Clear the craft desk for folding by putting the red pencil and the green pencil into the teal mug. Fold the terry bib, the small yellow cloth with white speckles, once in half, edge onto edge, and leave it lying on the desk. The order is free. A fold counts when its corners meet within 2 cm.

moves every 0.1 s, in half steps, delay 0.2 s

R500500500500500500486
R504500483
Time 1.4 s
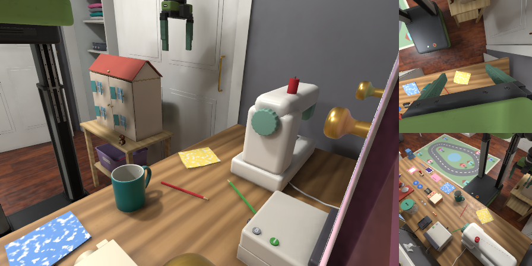C524 R477513470500600500565500576110e453446464

R511500455500496500478
R520500422500494500500
R525500397500492500487
R528500382500492500500
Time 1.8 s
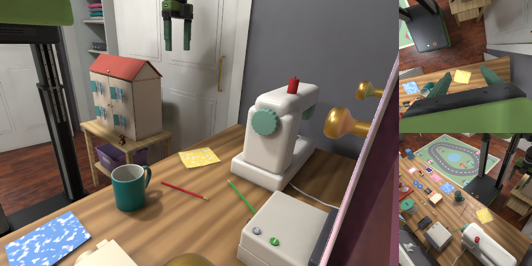C524 R479513464500600500564500577082e455446459

R530500375500492500486
R529500374498492501500
R529500374498492501486
R529500374497490499500
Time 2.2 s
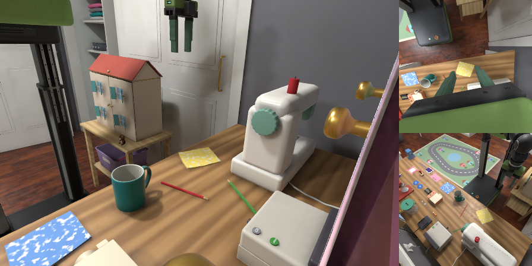C524 R484513444500600501560499580055e459446442

R531500373499490498486
R531500373497492499500
R531500373498492501500
R529500374498492501500
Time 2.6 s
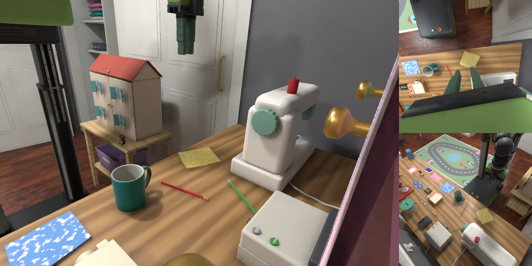C524 R490513419500600501555499584028e464446424

R529500374498490501500
R529500374497492499500
R531500373497492499500
R532500375499492498500
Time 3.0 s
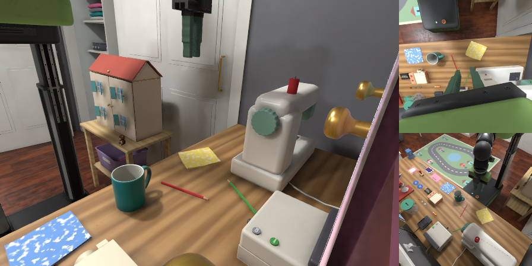C524 R494513400499600501551500586028e470446405

R530500375500490500500
R526500388
R520500411497494499500
R513500444497496499500
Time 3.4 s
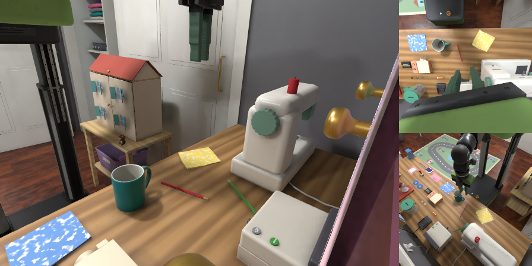C524 R500513376500600501546499589028e476446386

R507500472
hold
hold
hold
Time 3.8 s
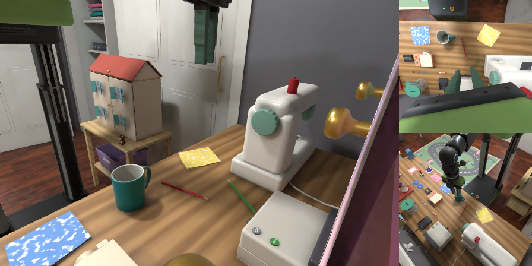C524 R501513371500600500544500590028e478446380

hold
R500504500
R500512500e500512500
R500520500e500520500
R500530500e500530500
R500538500e500538500
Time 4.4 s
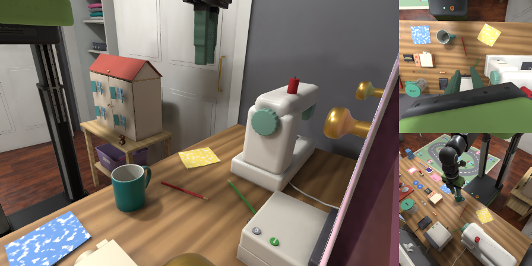C524 R501514371500600500545500590028e478448380

R500548500e500546500
R500556500e500552500
R500564500e500556500
R500568500e500556500
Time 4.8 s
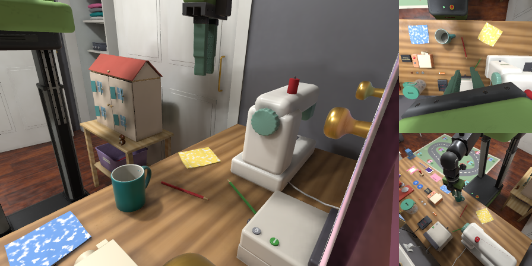C524 R501522371500600500545500590028e478455380

R500568500e502556499
R500568500e502556499
R500570500e502556499
R500568500e502556499
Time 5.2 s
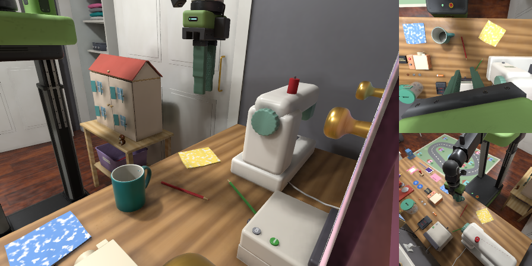C524 R501533371500600500545500590028e478465381

R500568500e502556499
R500568500e502556499
R500568500e502556499
R502568499e502556499
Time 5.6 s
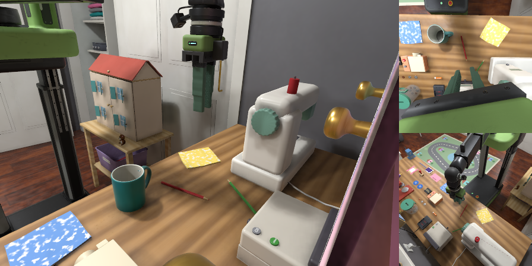C524 R501543371500600500545500590028e478475381

R502568499e502556499
R500570500e502556499
R500570500e500556500
R500570500e500556500
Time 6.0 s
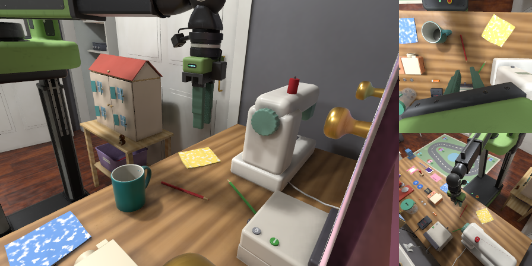C524 R501553371500600500545500590028e478485380

R500570500e500556500
R500570500e500556500
R500570500e500556500
R500570500e500556500
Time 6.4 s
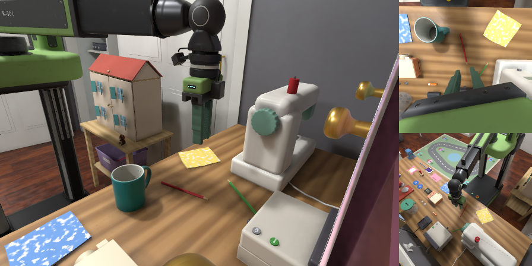C524 R501563371500600500545500590028e478495381

R500568500e500556500
R500568500e500556500
R500568500e500556500
R500568500e500556500
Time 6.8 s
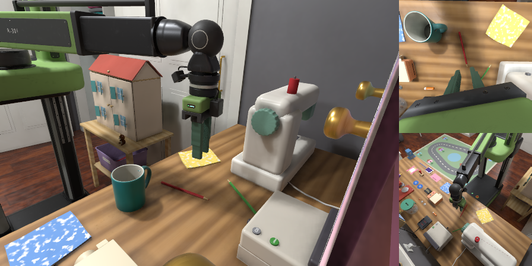C524 R501571371500600500545500590028e478505381

R500568500e500556500
R500568500e500556500
R500568500e500556500
R500568500e500556500
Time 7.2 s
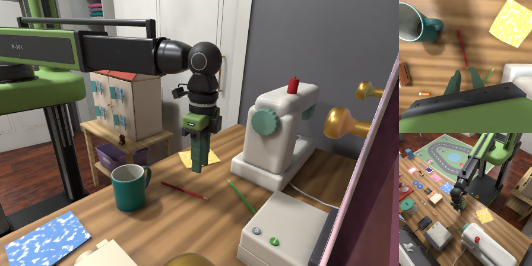C524 R501583371500600500545500590028e478515381

R500566500e500556500
R500564500e500556500
R500556500e500556500
R500548500e500548500
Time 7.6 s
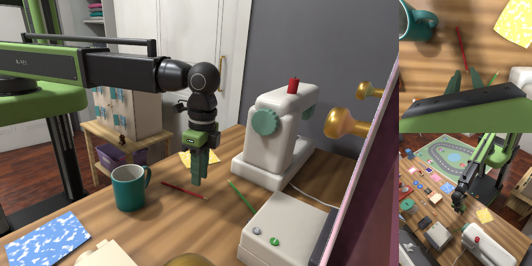C524 R501591371500600500545500590028e478525381

R500534500e502534499
R500520500e502520499
R500510500
hold
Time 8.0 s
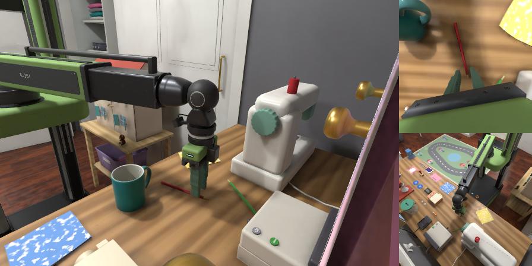C524 R501599371500600500545500590028e478532381

hold
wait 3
R500502500
R500504500
R500506500
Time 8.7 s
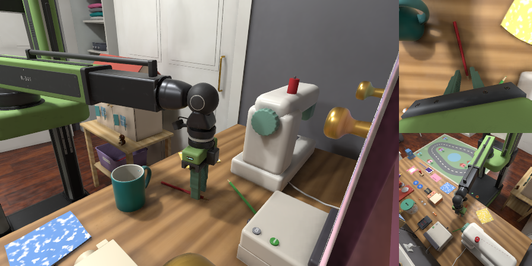C524 R501600371500600500545500590028e478533381

R500508500
R500510500
R500510500
R500510500
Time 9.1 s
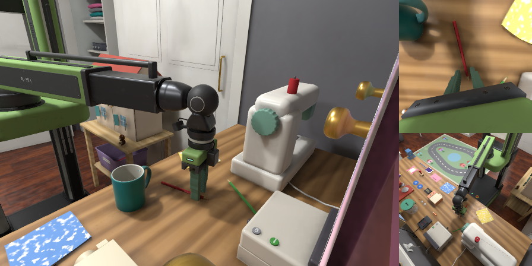C524 R501601371500600500545500590028e478534381

R500510500
R500512500
R502512499
R501510497
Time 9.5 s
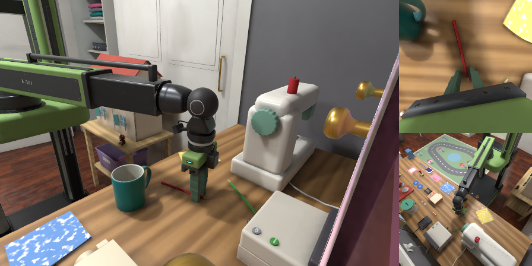C524 R501603371500600500545500590028e478536381

R500500500e498498501
R504504499
hold
hold
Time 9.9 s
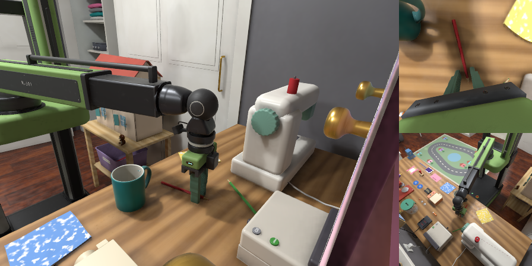C524 R501603371500600500545500590028e478536381

hold
hold
R504502499
R504500499
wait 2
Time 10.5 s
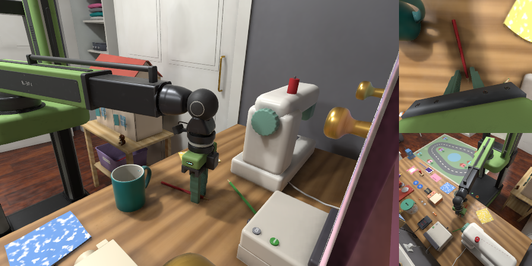C524 R501603371500600500545500590028e478537380

hold
hold
R504498499
R504496499
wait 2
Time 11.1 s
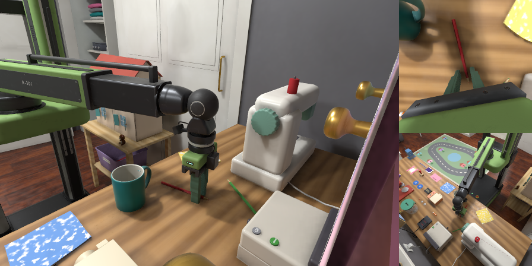C524 R502603371500600500544500590028e478536380

hold
R500500500500500500494
hold
R500500500500500500494
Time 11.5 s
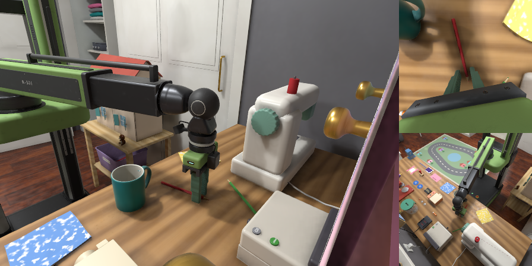C524 R502603371500600500545500590027e479536380

hold
R500500500500500500495
hold
R500500500500500500497
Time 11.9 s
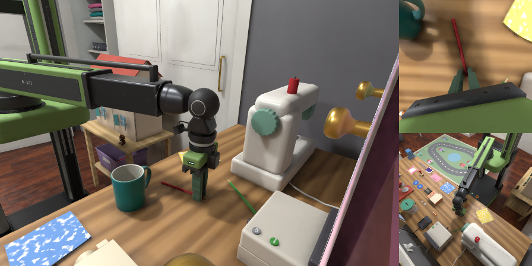C524 R502603371500600500545500590010e479536380

hold
R500500500500500500497
hold
hold
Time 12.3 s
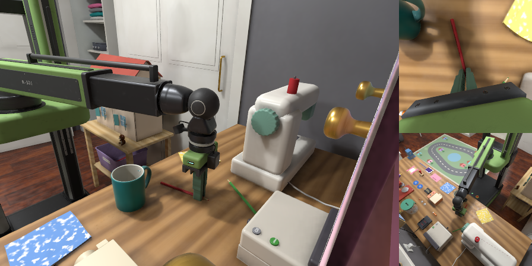C524 R502603371500600500545500590007e479536381

hold
R500496500
R500484500e500484500
R500466500e500466500
R500450500e500454500
R500440500e500446500
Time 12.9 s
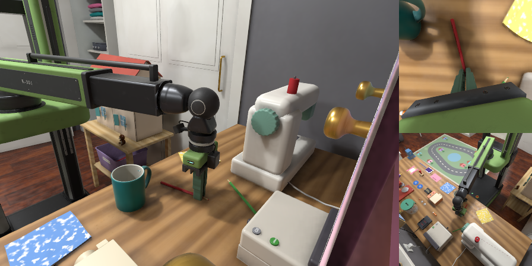C524 R502601371500600500545500590006e479533381

R500440500e500444500
R500450500e500450500
R499468498e499468498
hold
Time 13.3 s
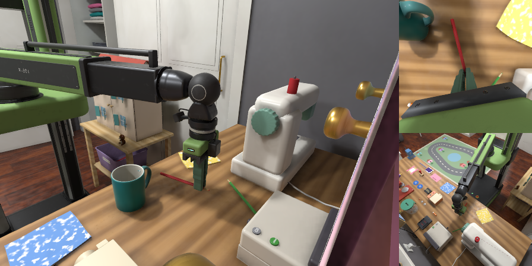C524 R502592371500600500545500590006e479524381

hold
R500500500
hold
hold
R500498506497506493500
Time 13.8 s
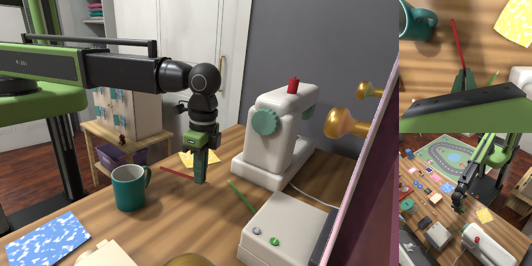C524 R502589371500600500545500590006e478522380

R500498513492510484500
R501494519486516475500
R501490521482520470500
R501486521480524469500
R501480521480524469500
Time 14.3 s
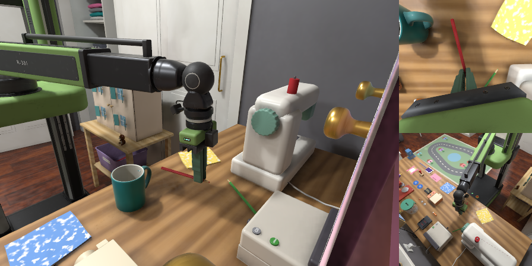C524 R502589373510599494550500586006e471522387

R503474518478526470500
R503470518476526471500
R499466515474526471500
R499462513474526471500
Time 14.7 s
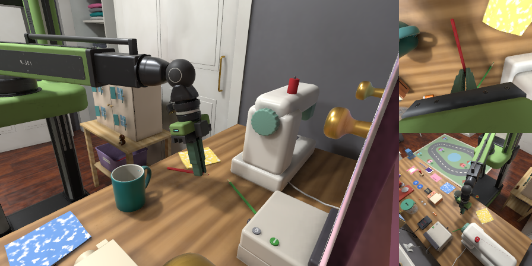C524 R502585376525594479563500578006e460522400

R495458510473526474500
R495454508474528476500
R493452505473528478500
R493450503473530478500
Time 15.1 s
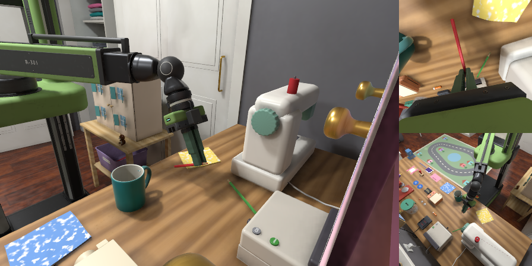C524 R502579379535585460574500567006e453522412

R489448500471530481500
R486446497470530482500
R481444494470532483500
R477442489471532485500
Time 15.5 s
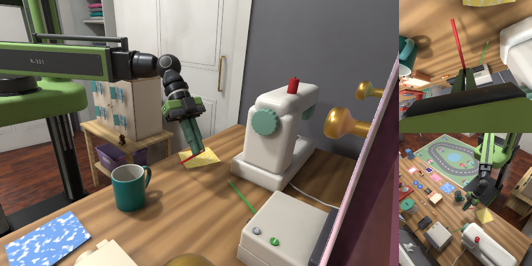C524 R500570379536572441585500552006e451522423

R471442485472534487500
R466442483472536489500
R459444477471538492500
R451446471472538493500
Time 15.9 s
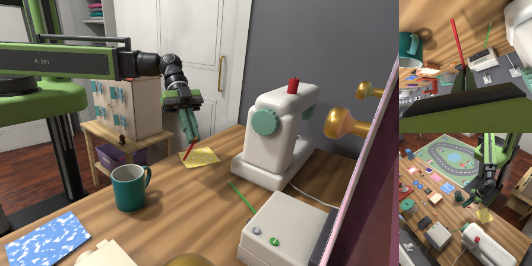C524 R495560377527556422595500532006e452522431

R439448463475540497500
R428452457478540498500
R415458451481542501500
R403464442484542502500
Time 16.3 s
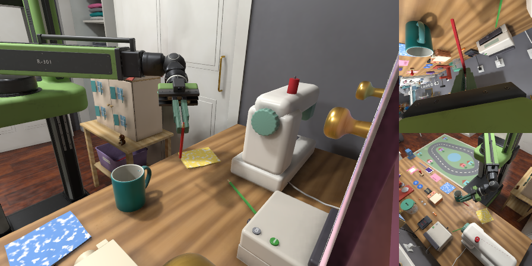C524 R487552372512544411599500513006e454522432

R391470438487542500500
R389478437492540501500
R403486447496532501500
R427492459498524501500
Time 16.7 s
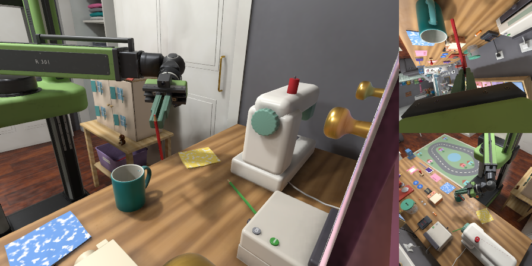C524 R470546363490536407599499489006e452522426

R457498476
hold
hold
hold
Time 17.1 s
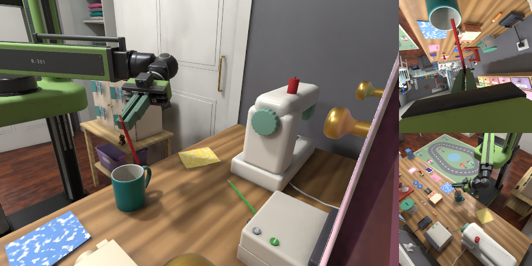C524 R458545356477535409597499476006e448522420

R500500500
hold
R500508500e500510500
R500522500e503524501
R500540500e502540499
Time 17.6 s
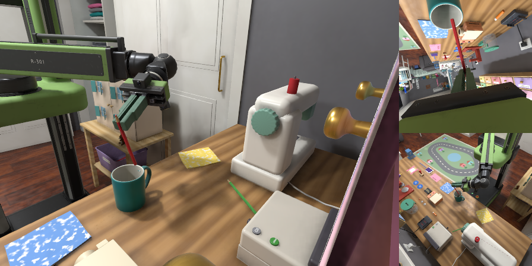C524 R458546356477535409597500475006e448522420

R500558500e501550497
R500568500e501556497
R500566500e501556497
R500562500e502556499
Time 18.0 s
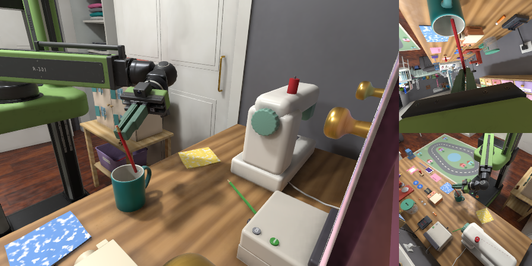C524 R458555356477536409597500475006e448530420

R500562500e502556499
R500560500e502556499
R500560500e502556499
R500552500e503556501
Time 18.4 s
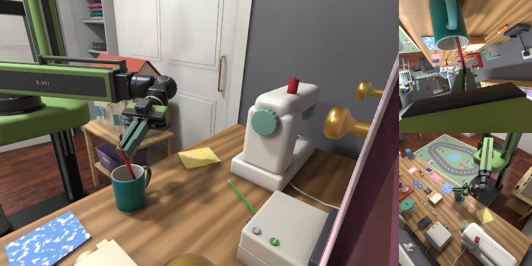C524 R458565356477536409597500476006e448540420

R500538500e503546503
hold
hold
hold
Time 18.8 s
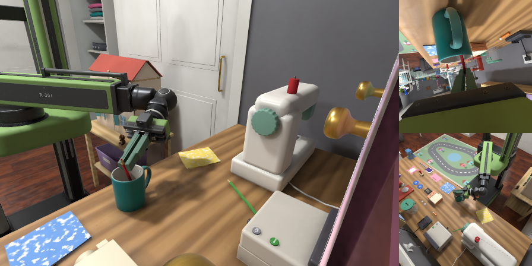C524 R458571356477534409597499476006e448548421

R502502499501500502522
hold
hold
R500500500
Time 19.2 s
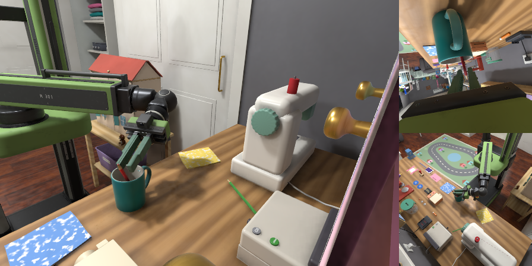C524 R458571356477535409597500476029e449548420

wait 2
R500498500
R500488500e500490500
R500472500e500474500
R500454500e501458502
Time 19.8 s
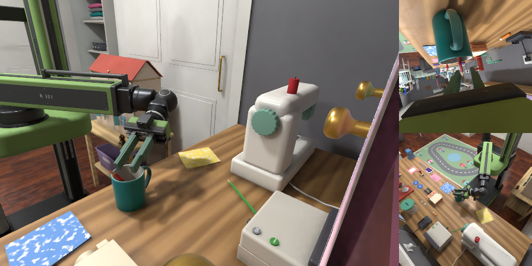C524 R458571356477534409597500475028e449548420

R500438500e501448502
R500430500e501444502
R500432500e501444502
R500436500e501444502
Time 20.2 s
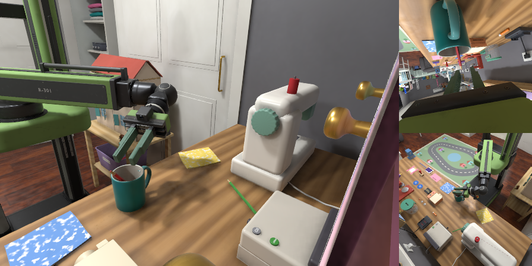C524 R458563356477534409597500476028e449539421

R500440500e500444500
R500448500e499444498
R500464500e499456498
hold
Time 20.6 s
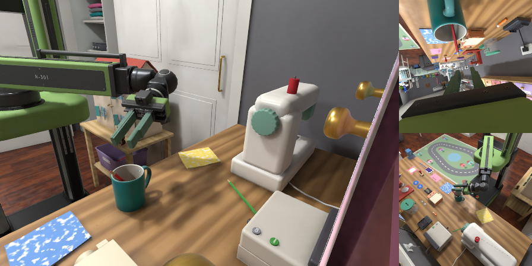C524 R458552356477533409597500476028e449529421

hold
hold
R521518499507496497500
R543538501518492496500
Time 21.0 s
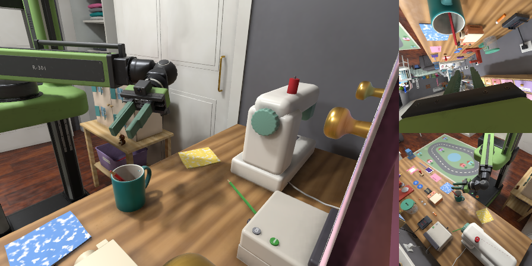C524 R458549356477534409597500475028e449526421

R568560500528486494500
R582574503536482493500
R589578503540480492500
R592580506540478493500
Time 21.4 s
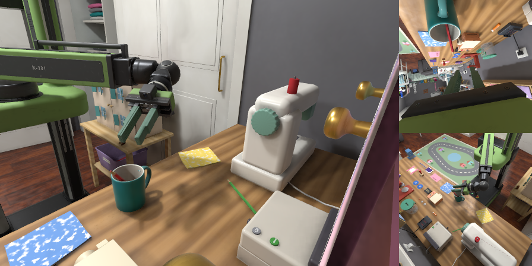C524 R465556356482544412598500481028e454526418

R592576506541478495500
R592576506542478497500
R592570506542478497500
R590566507542478499500
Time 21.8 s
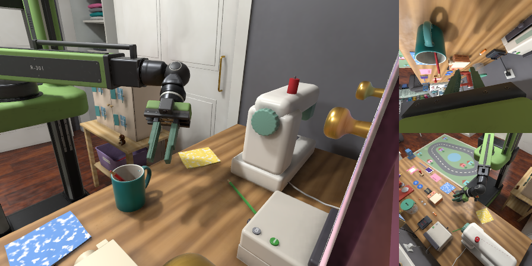C524 R481569357494564423600500493028e462526412

R591562509542478499500
R589556509543480501500
R589552509541480502500
R589546509542478503500
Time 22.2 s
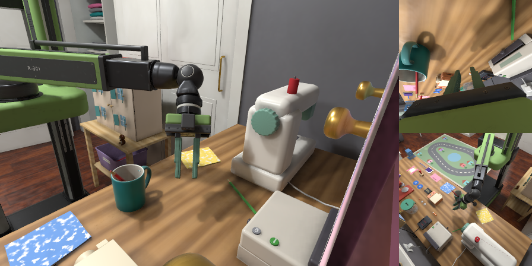C524 R499582358503582444600501507028e473526402

R589542509540478504500
R589536509541478506500
R586532508540480509500
R585526509540480509500
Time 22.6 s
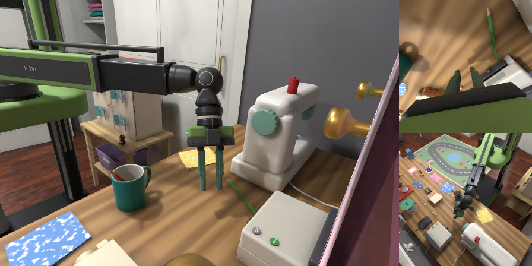C524 R512588360506593463598500518028e486526390

R585520509540480509500
R582512508538480509500
R569506508533482509500
R552502506524486508500
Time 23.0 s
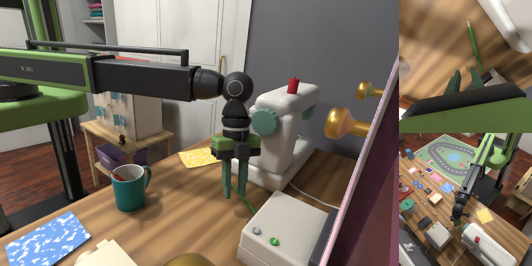C524 R529593361503599489595500531028e503526378

R529502504515492505500
hold
hold
hold
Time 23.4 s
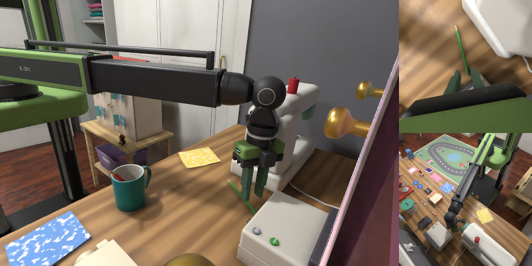C524 R536593362500600500593500537028e513526371

R504498500499498498500
R509500501499496498500
hold
R504500500
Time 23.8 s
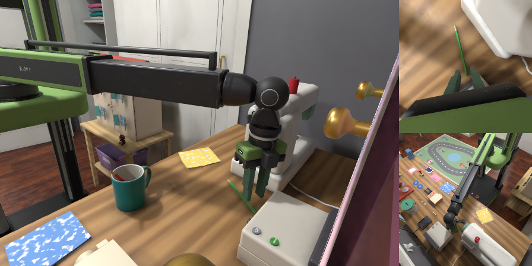C524 R536593362500600500593500538028e513526371

hold
hold
R500504500
R500518500e502518499
R500536500e502536499
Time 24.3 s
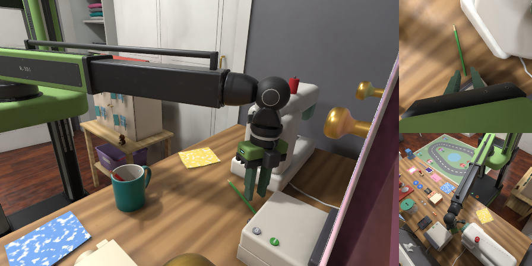C524 R537593362500600500592500539028e513526371

R500548500e502548499
R500550500e502550499
R500536500e502538499
hold
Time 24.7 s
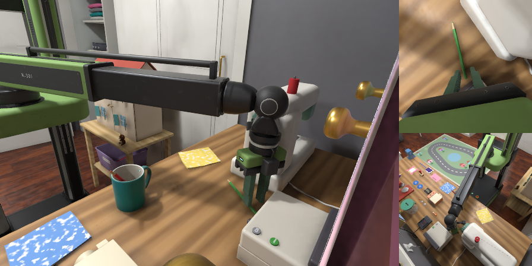C524 R537601362500600500592500539028e513533371

hold
R500500500
hold
hold
R500500500500500500494
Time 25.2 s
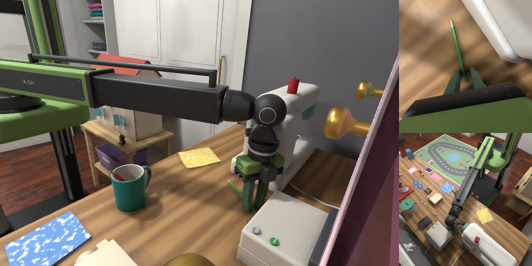C524 R537603362500600500592500539028e513536371

hold
R500500500500500500494
hold
R500500500500500500494
hold
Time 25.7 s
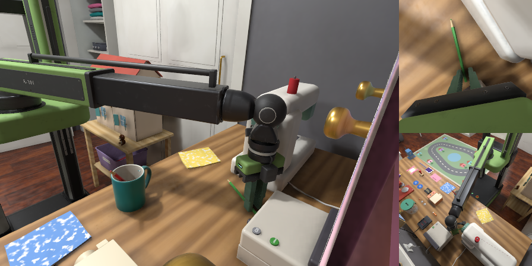C524 R537603362500600500592500539018e513536371

R500500500500500500496
hold
R500500500500500500497
hold
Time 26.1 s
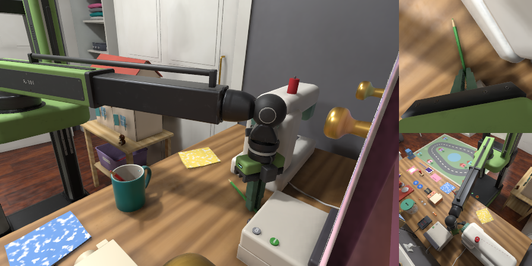C524 R537603362500600500592500539008e513536371

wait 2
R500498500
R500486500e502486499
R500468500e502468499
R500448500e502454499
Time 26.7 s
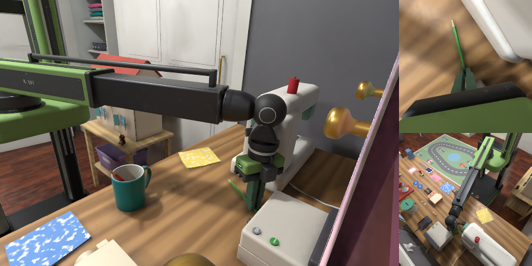C524 R537602362500600500592500539006e513535371

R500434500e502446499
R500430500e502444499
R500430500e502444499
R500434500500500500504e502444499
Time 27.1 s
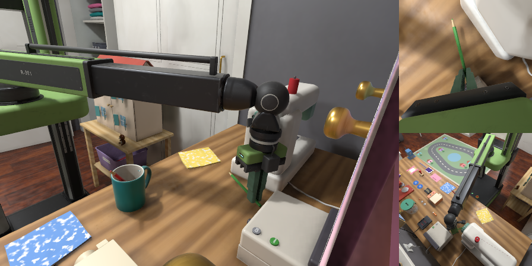C524 R537593362500600500592500539008e513526371

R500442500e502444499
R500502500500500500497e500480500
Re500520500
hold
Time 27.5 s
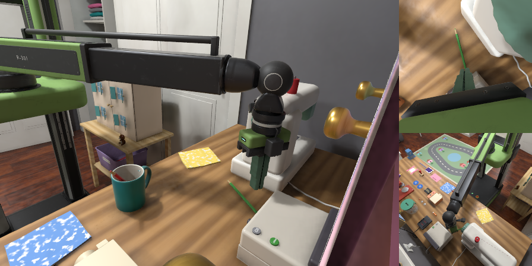C524 R537584362500600500592500539000e513517372

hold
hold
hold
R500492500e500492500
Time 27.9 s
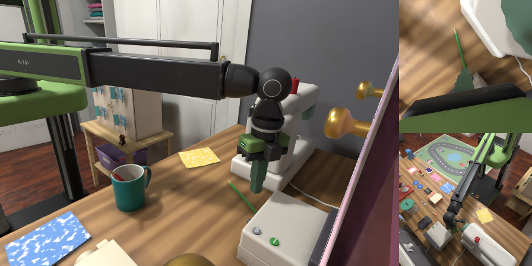C524 R537589362501600500592500539000e513522372

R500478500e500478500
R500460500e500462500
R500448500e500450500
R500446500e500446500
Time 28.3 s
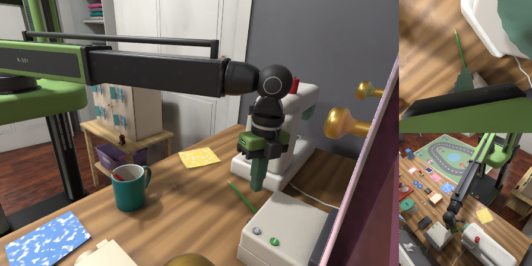C524 R537585362500600500592500539000e513519372

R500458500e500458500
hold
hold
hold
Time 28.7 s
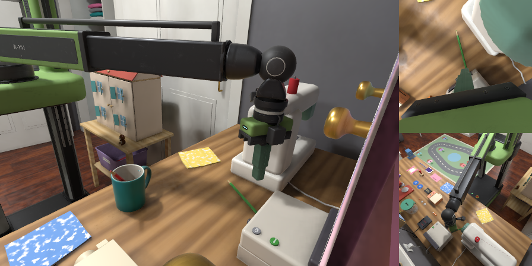C524 R537578362500600500592500539000e513511372

R500500500500498500528
R500500500501494502500
hold
hold
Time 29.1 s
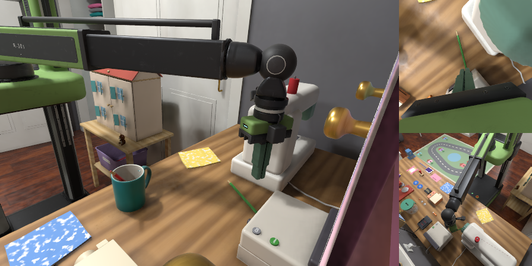C524 R537578362500600500592500540016e513511372

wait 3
R500502500
R500514500e497514499
R500532500e497532499
R500550500e497546499
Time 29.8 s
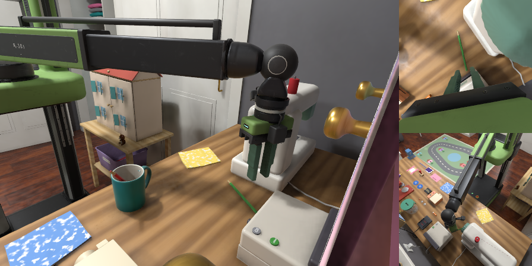C524 R537578362500600500591500541028e514512371

R500564500e498554501
R500570500e498556501
R500570500e498556501
R500570500e498556501
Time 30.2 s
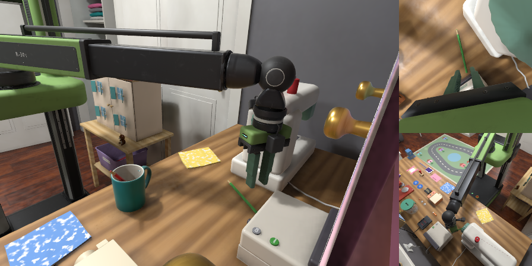C524 R537586362500600500591500541028e514520371

R500568500e498556501
R500566500e498556501
R500558500e498556501
R500542500e497542499
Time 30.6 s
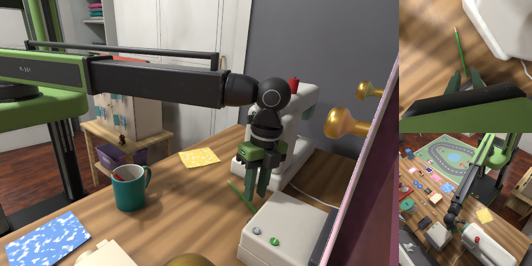C524 R537597363500600500591500541028e514530371

hold
hold
hold
R500500500500500500494
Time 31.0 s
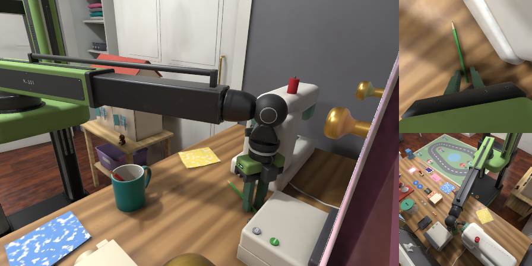C524 R537603363500600500591500541028e514536371

R500500500
R500500500500500500494
hold
R500500500500500500494
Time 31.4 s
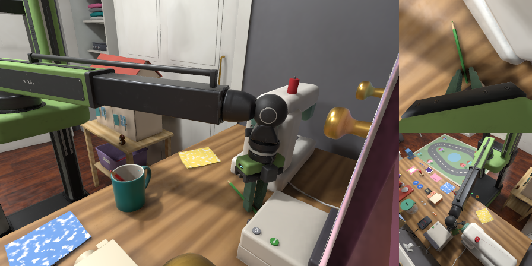C524 R537603362500600500591500541016e514536371

hold
R500500500500500500497
hold
R500500500500500500497
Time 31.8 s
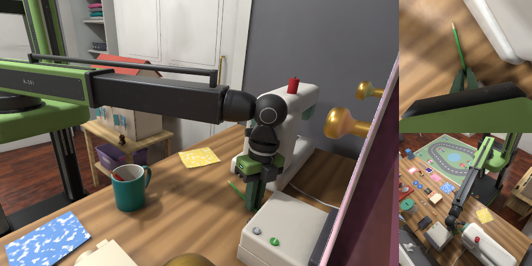C524 R537603363500600500591500541007e514536371

hold
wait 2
R500496500
R500484500e498486501
R500468500e498468501
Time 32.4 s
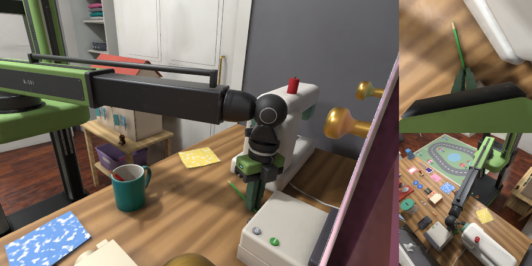C524 R537603363500600500591500541006e514536371

R500448500e500456500
R500436500e500446500
R500430500e500444500
R500432500e500444500
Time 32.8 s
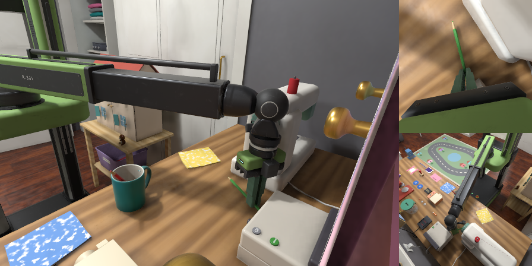C524 R537597363500600500591500541006e514529371

R500434500e500444500
R500446500e500446500
R500464500e500464500
hold
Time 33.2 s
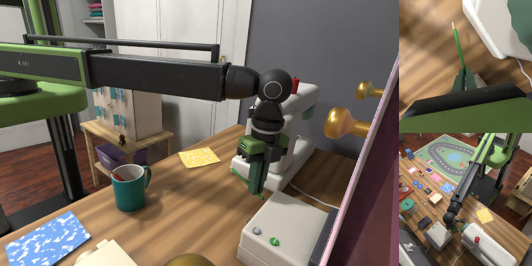C524 R537586363500600500591500541006e514519371

hold
hold
hold
R484500497492506496500
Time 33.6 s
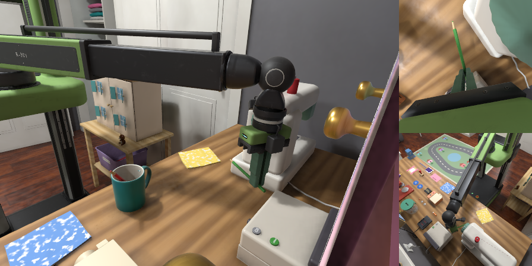C524 R537584363500600500591500541006e514517371

R466498496485510493500
R444496493477518489500
R433492491470520488500
R424488490466524489500
R421482489464524490500
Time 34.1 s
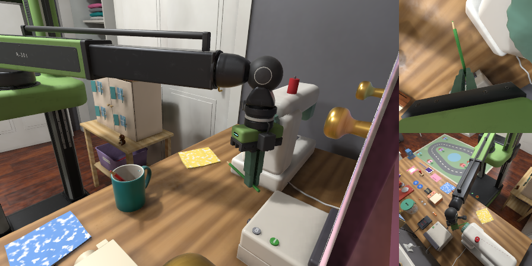C524 R529583361504599488594500533006e503517378

R421476489465524492500
R421472489463524493500
R421468489464524494500
R420464492462524495500
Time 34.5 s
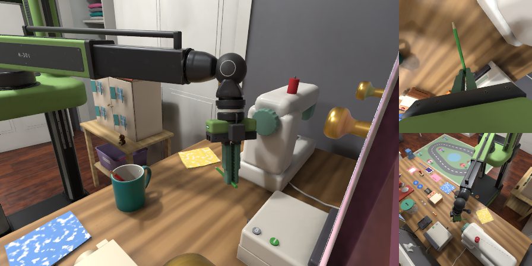C524 R517581360507595470598500521006e487517390

R418460492463524497500
R417456490463524499500
R417452490464524501500
R417448490464524501500
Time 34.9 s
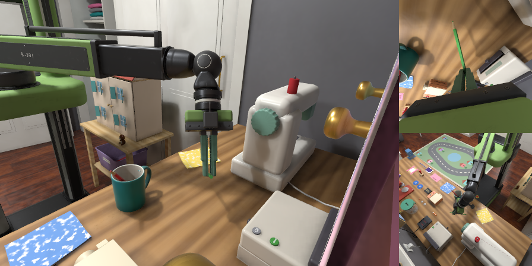C524 R503574358504586449600499507006e475517401

R416442493463524503500
R416438493463526503500
R416436493463526505500
R416432493464526507500
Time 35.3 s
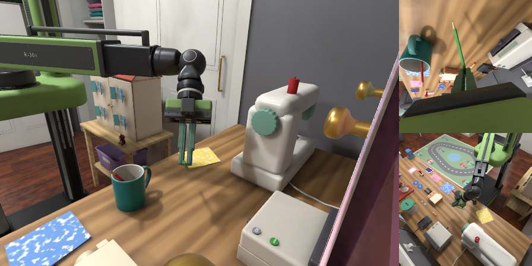C524 R489566357495573431600500493006e467517409

R415430496462524508500
R415426496463524510500
R413424496464526512500
R418424497466526511500
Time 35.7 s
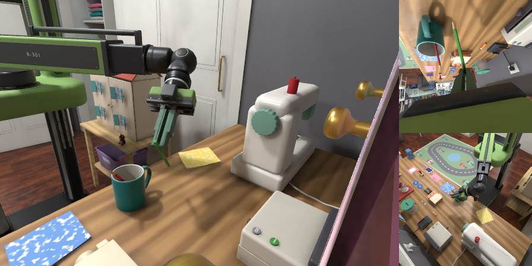C524 R472553356480554418597499476006e461517415

R430434496472522511500
R448448498478516508500
R470468499
hold
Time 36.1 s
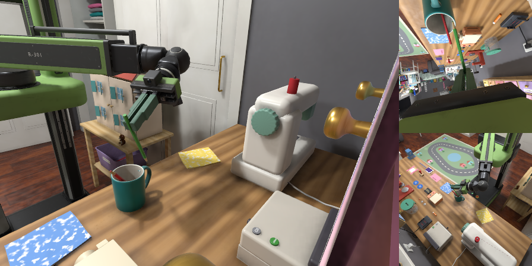C524 R459542355467537413593500464006e457517418

R496494500
hold
hold
R492498495501502502500
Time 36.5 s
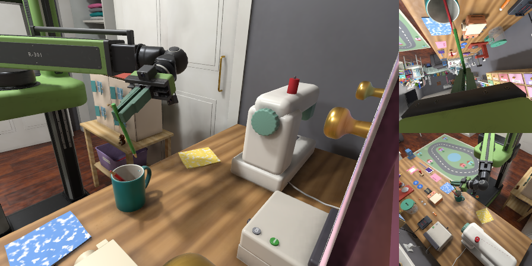C524 R458540355465534413593500463006e457517418

R484498491
R485500493
hold
R497500499
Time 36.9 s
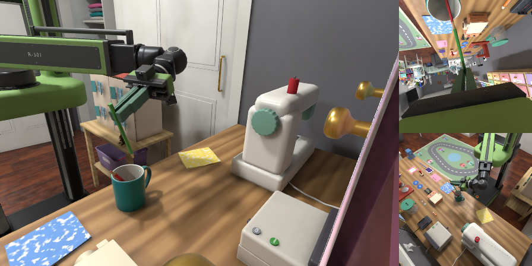C524 R456540354464534413592500462006e455517417

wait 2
R500502500
R500512500e500512500
R500528500e500528500
R500546500e500544500
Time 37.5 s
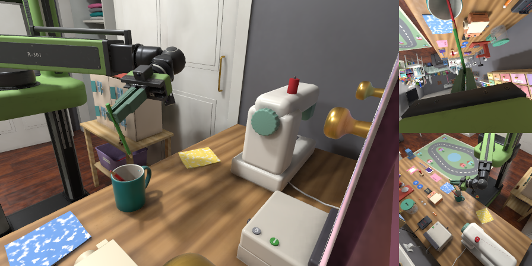C524 R455540354464534413592500462006e455517417

R500562500e499552498
R500570500e499556498
R500566500e499556498
R500562500e500556500
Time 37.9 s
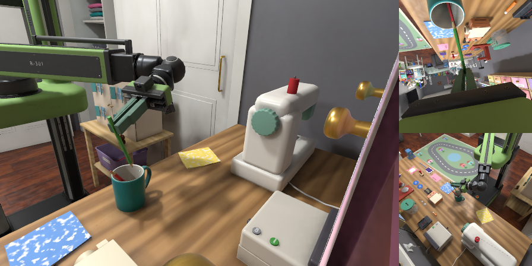C524 R455551354464535414592500462006e455526416

R500560500e500556500
R500560500e500556500
R500560500e500556500
R500560500e500556500
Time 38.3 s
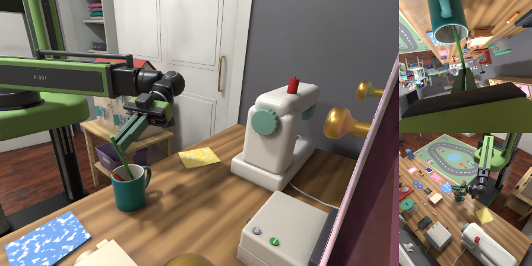C524 R455561354464535414592500462006e455536416

R500558500e500556500
R500548500e501556502
R500534500e501540502
R500516500498500501504
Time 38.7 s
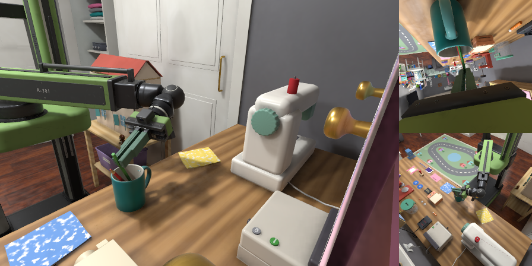C524 R455569354464535413592500462005e455546417

hold
hold
hold
hold
R500500500500500500522
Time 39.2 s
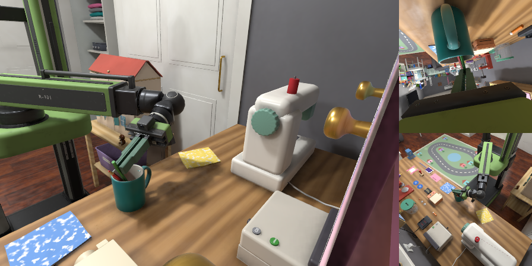C524 R455571354464534413592500462006e455548417

hold
hold
hold
hold
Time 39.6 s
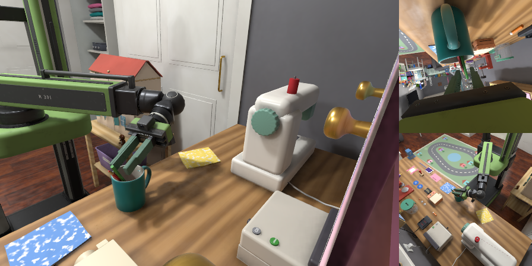C524 R455571354464534413592500462028e455548417

hold
R502498499
R502488499e502488499
R500472500e500470500
R500452500e500456500
R500436500e501446502
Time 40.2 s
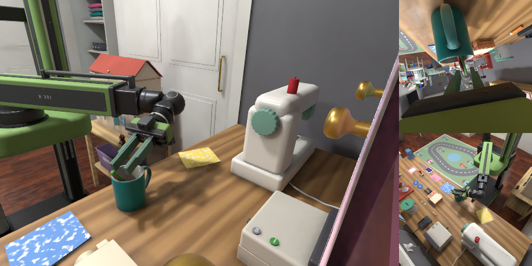C524 R455570354464534413592500462028e455547417

R500430500e501444504
R500434500e501444502
R500438500e500444500
R500440500e500444500
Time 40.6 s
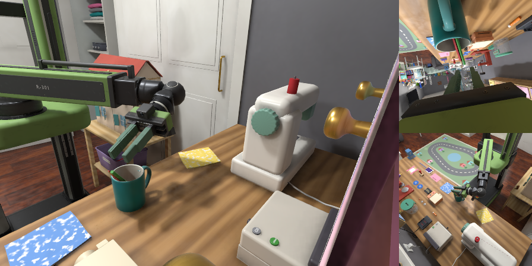C524 R455559354464533413592500462028e455537417

R500448500e499444498
R500462500e499454498
hold
hold
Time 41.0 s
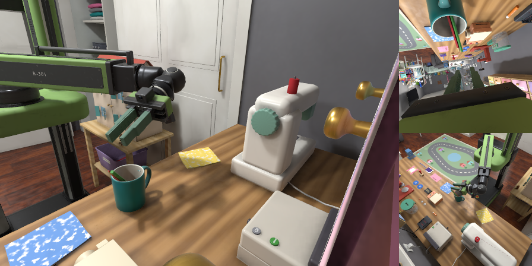C524 R455550354464534413592500462028e455527417

hold
R511518519507494497503
R525536538515488494500
R538556562524482491500
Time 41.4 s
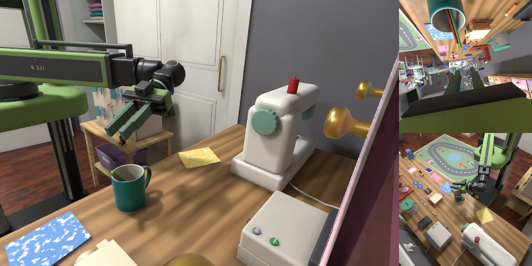C524 R455549354464534413592500462028e455526417

R545566575530480489500
R550574582534478489500
R550574582537476490500
R547574580538476492500
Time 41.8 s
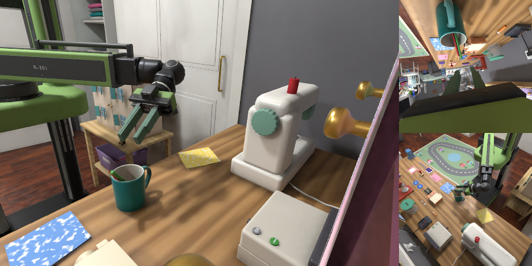C524 R463560367477550417596500473031e454526425

R547570580538476492500
R545568579538476494500
R544564577538476494500
R543562576539476496500
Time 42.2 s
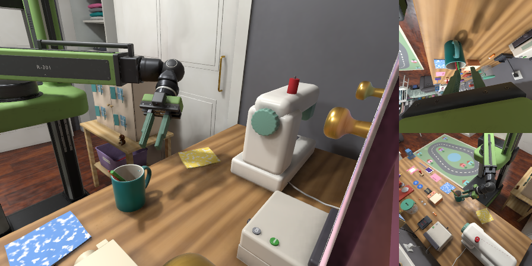C524 R470570379489566425599500486031e453526431

R540558573538476499500
R539554569539476500500
R536548568539476500500
R533544565539476500500
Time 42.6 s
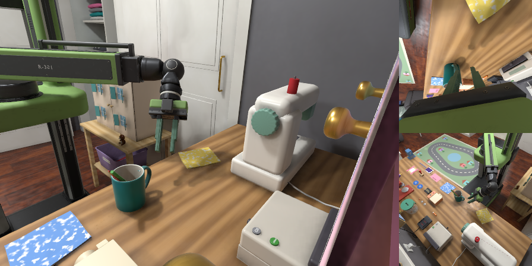C524 R478581393501582443600501502031e453526433

R532540563537476503500
R528536558538476505500
R527532556539474507500
R523526551537474507500
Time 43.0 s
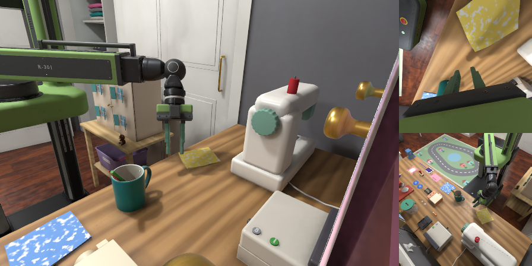C524 R483588403506592460599500514031e455526431

R520522548537476507500
R515516541536476510500
R513512536534478511500
R510508526530480510500
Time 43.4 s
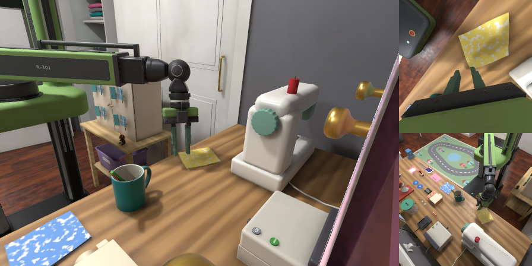C524 R487592412505598482596500529031e459526426

R504504518522486509500
hold
R500500504507496502500
hold
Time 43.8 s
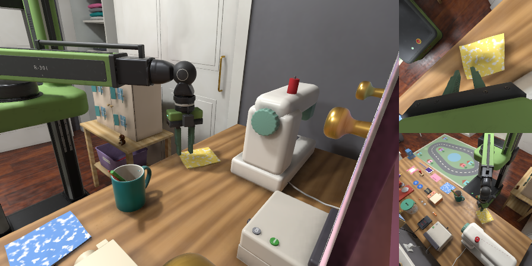C524 R489593417501600499592500539031e464526421

hold
hold
R521498511
R543498524499502503500
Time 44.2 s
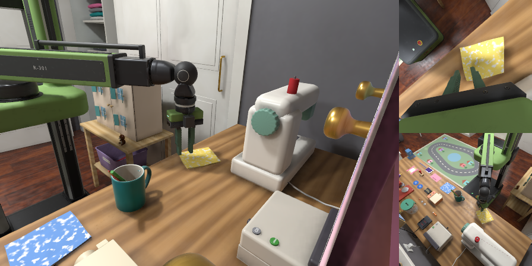C524 R489593417501600500591499540031e464526420

R569500540
R582500548
R591500554
R591500554
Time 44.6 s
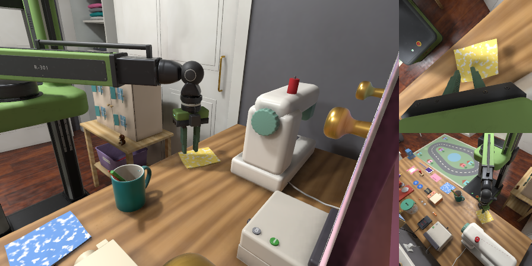C524 R496593421499600500592501540031e474526425

R577500546
R558500534
R533500520
hold
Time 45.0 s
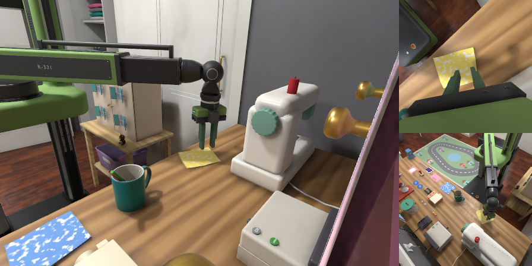C524 R511593430499600500592501540031e488526432

hold
hold
R507500502499502498500
R511500502501502497500
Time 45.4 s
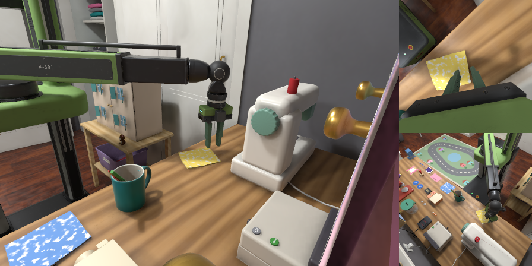C524 R514593432499600500592501540031e489526433

R511500502
hold
hold
hold
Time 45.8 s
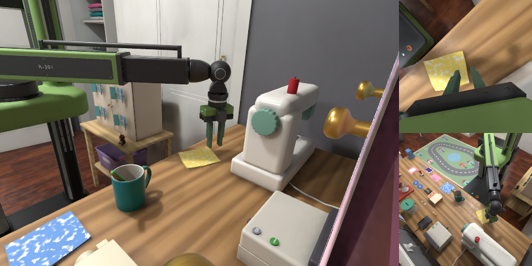C524 R515593432500600500592500539031e490526433

R497500499
R494500496498500501500
R494500496
hold
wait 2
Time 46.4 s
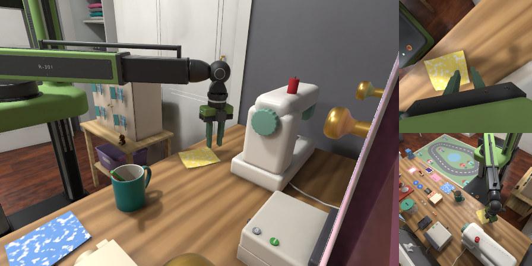C524 R515593432500600500592500539031e490526433

R495500498
R490500495
hold
hold
hold
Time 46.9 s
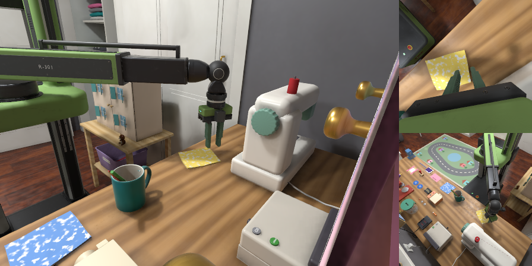C524 R513593431500600500592500539031e488526432

hold
R500506500
R500518500e501518497
R500536500e501534497
R500548500e501548497
R500548500e501548497
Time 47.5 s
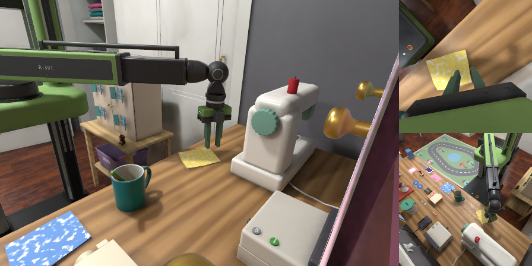C524 R513595431500600500592500539031e488529432

R500536500e501536497
hold
hold
hold
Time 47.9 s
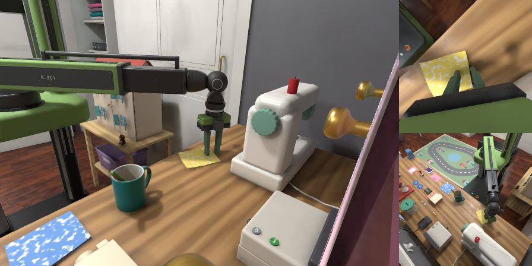C524 R513603431500600500592500539030e488536432

hold
R497500499500500500496
R495500498500500500490
R492500496
R492500495502500499490
R492500495
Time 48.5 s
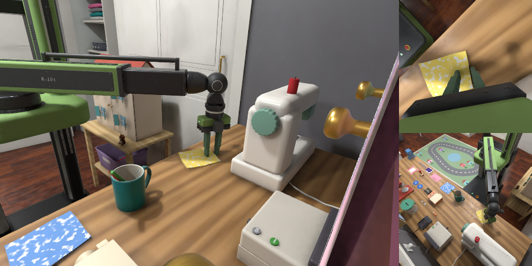C524 R513603431500600499592501539030e488536432

R494500496502500499490
R495500498
R495500498500500500493
R495500498
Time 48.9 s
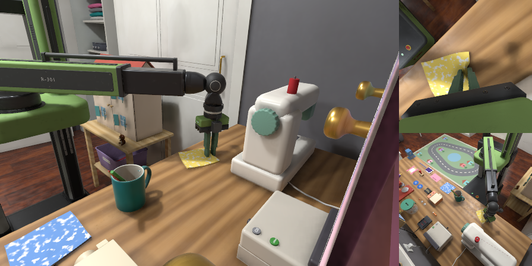C524 R511603430500600500592500539013e487536431

R497500497
R495500498
hold
hold
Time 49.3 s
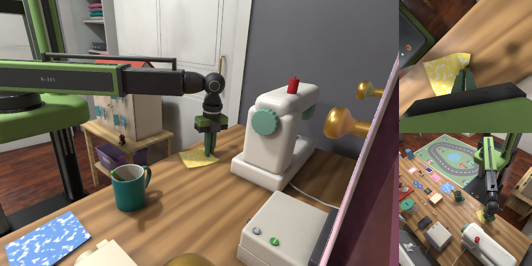C524 R511603430500600500592500539005e486536431

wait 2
R499496498
R499486498e497484499
R499472498e497472499
R497466499e497466499
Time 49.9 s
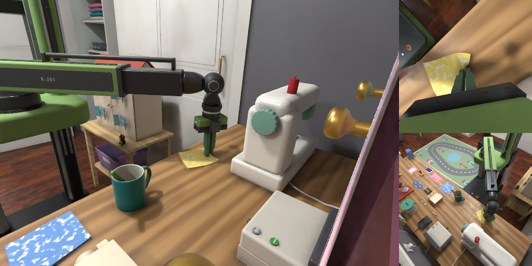C524 R510602430500600500592500539005e486535431

R500474500e497474499
R500488500
hold
hold
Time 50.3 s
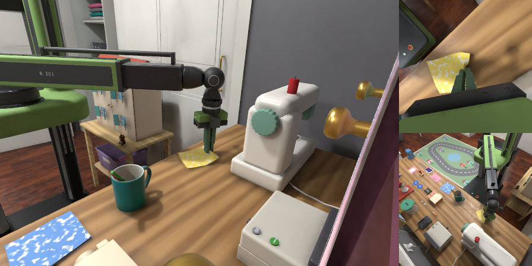C524 R510597430500600500592500539005e485530431

R500498500505500490500
R500496500507500480500
R497494499511500472500
R495492498512500470500
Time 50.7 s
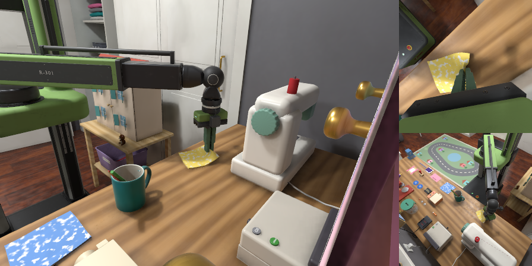C524 R510597430506600503592493539005e482530430

R490488497512500470500
R487484494512500470500
R479480491512500470500
R474478488511500472500
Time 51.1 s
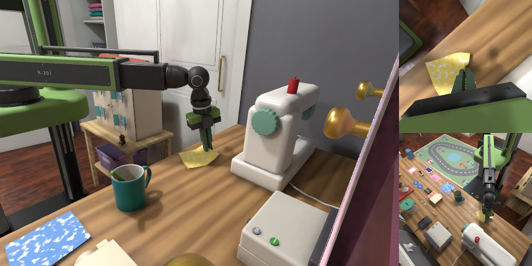C524 R509595429522597509590476538005e469530425

R467480487511500477500
R462482484508500482500
R459490483
R456500480500500500500
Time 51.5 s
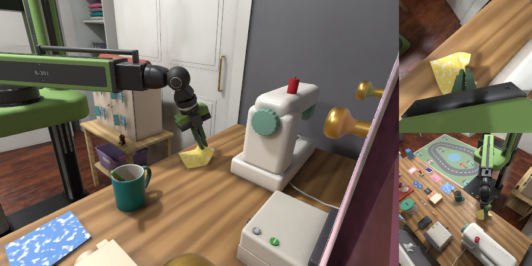C524 R504592427536592515585461536005e455530420

R459510483495500510500
R462518484492500518500
R467520487489500523500
R472520487488500526500
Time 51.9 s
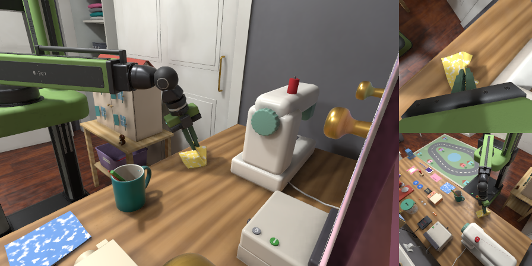C524 R496593424531594513587466537005e450530419

R482514492493500520500
hold
hold
R500502500499500503500
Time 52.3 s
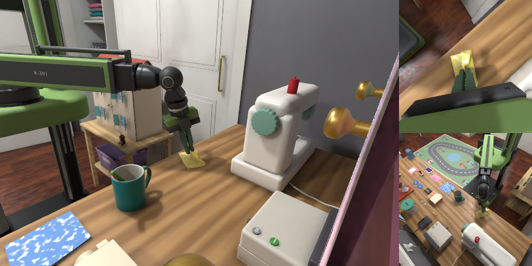C524 R493595422522597509589476538005e453530420

hold
hold
R495502498500500504500
R492504496496500508500
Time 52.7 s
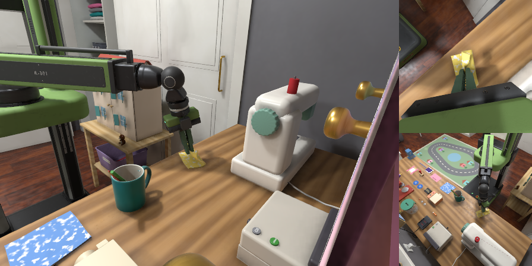C524 R493596422521597509590478538005e454530420

R492506496494500513500
R494508496493500515500
R495506498494500517500
R497504499493500515525
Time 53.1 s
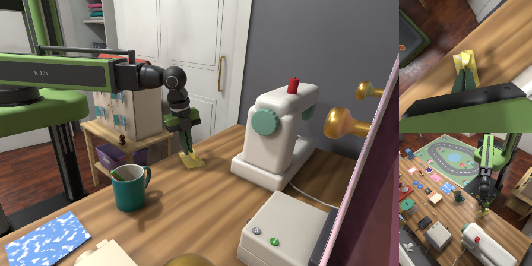C524 R491597422514599506591485539005e457530421

R500502500
hold
hold
hold
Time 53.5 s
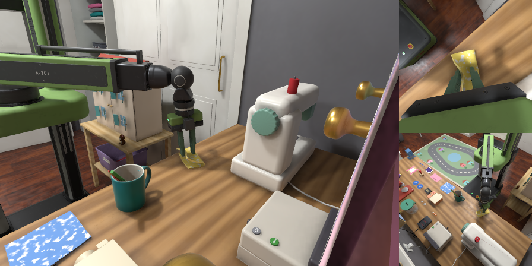C524 R491597422508600503592491539030e461530423

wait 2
R500492500e500492500
R500478500e500478500
R500460500e500462500
R500442500e499450498
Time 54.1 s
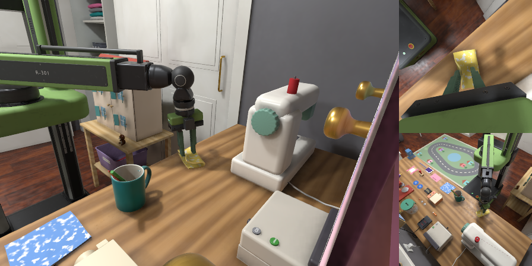C524 R491596422508600503592491539030e461529423

R500430500e497444499
R500430500e497444499
R500432500e499444498
R500432500e500444500
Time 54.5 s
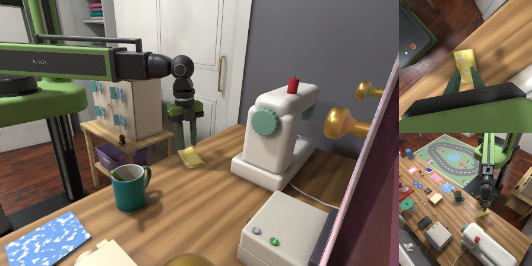C524 R491585422509600503592491539030e461520422

R500436500e502444499
R500446500e504446500
R500464500e504464500
hold
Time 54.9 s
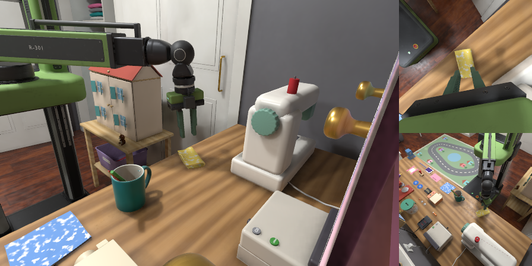C524 R491576422508600503592491539030e461510423

hold
hold
hold
hold
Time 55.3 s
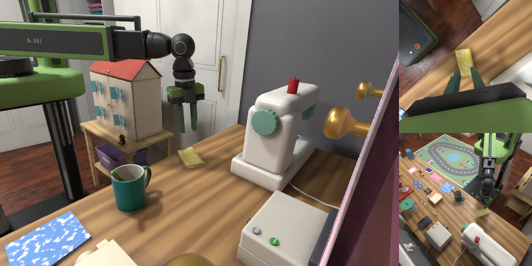C524 R491575422508600503592491539030e461508423

hold
hold
hold
hold
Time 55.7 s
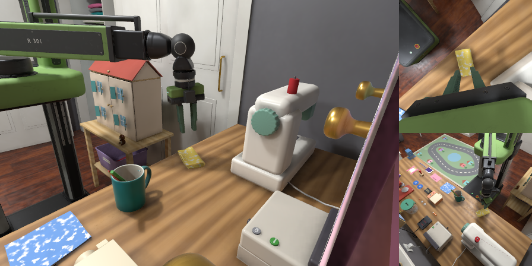C524 R491575422508600503592491539030e461508423

hold
hold
hold
hold
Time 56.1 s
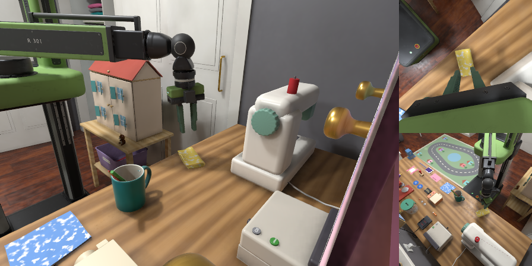C524 R491575422508600503592491539030e461508423

done
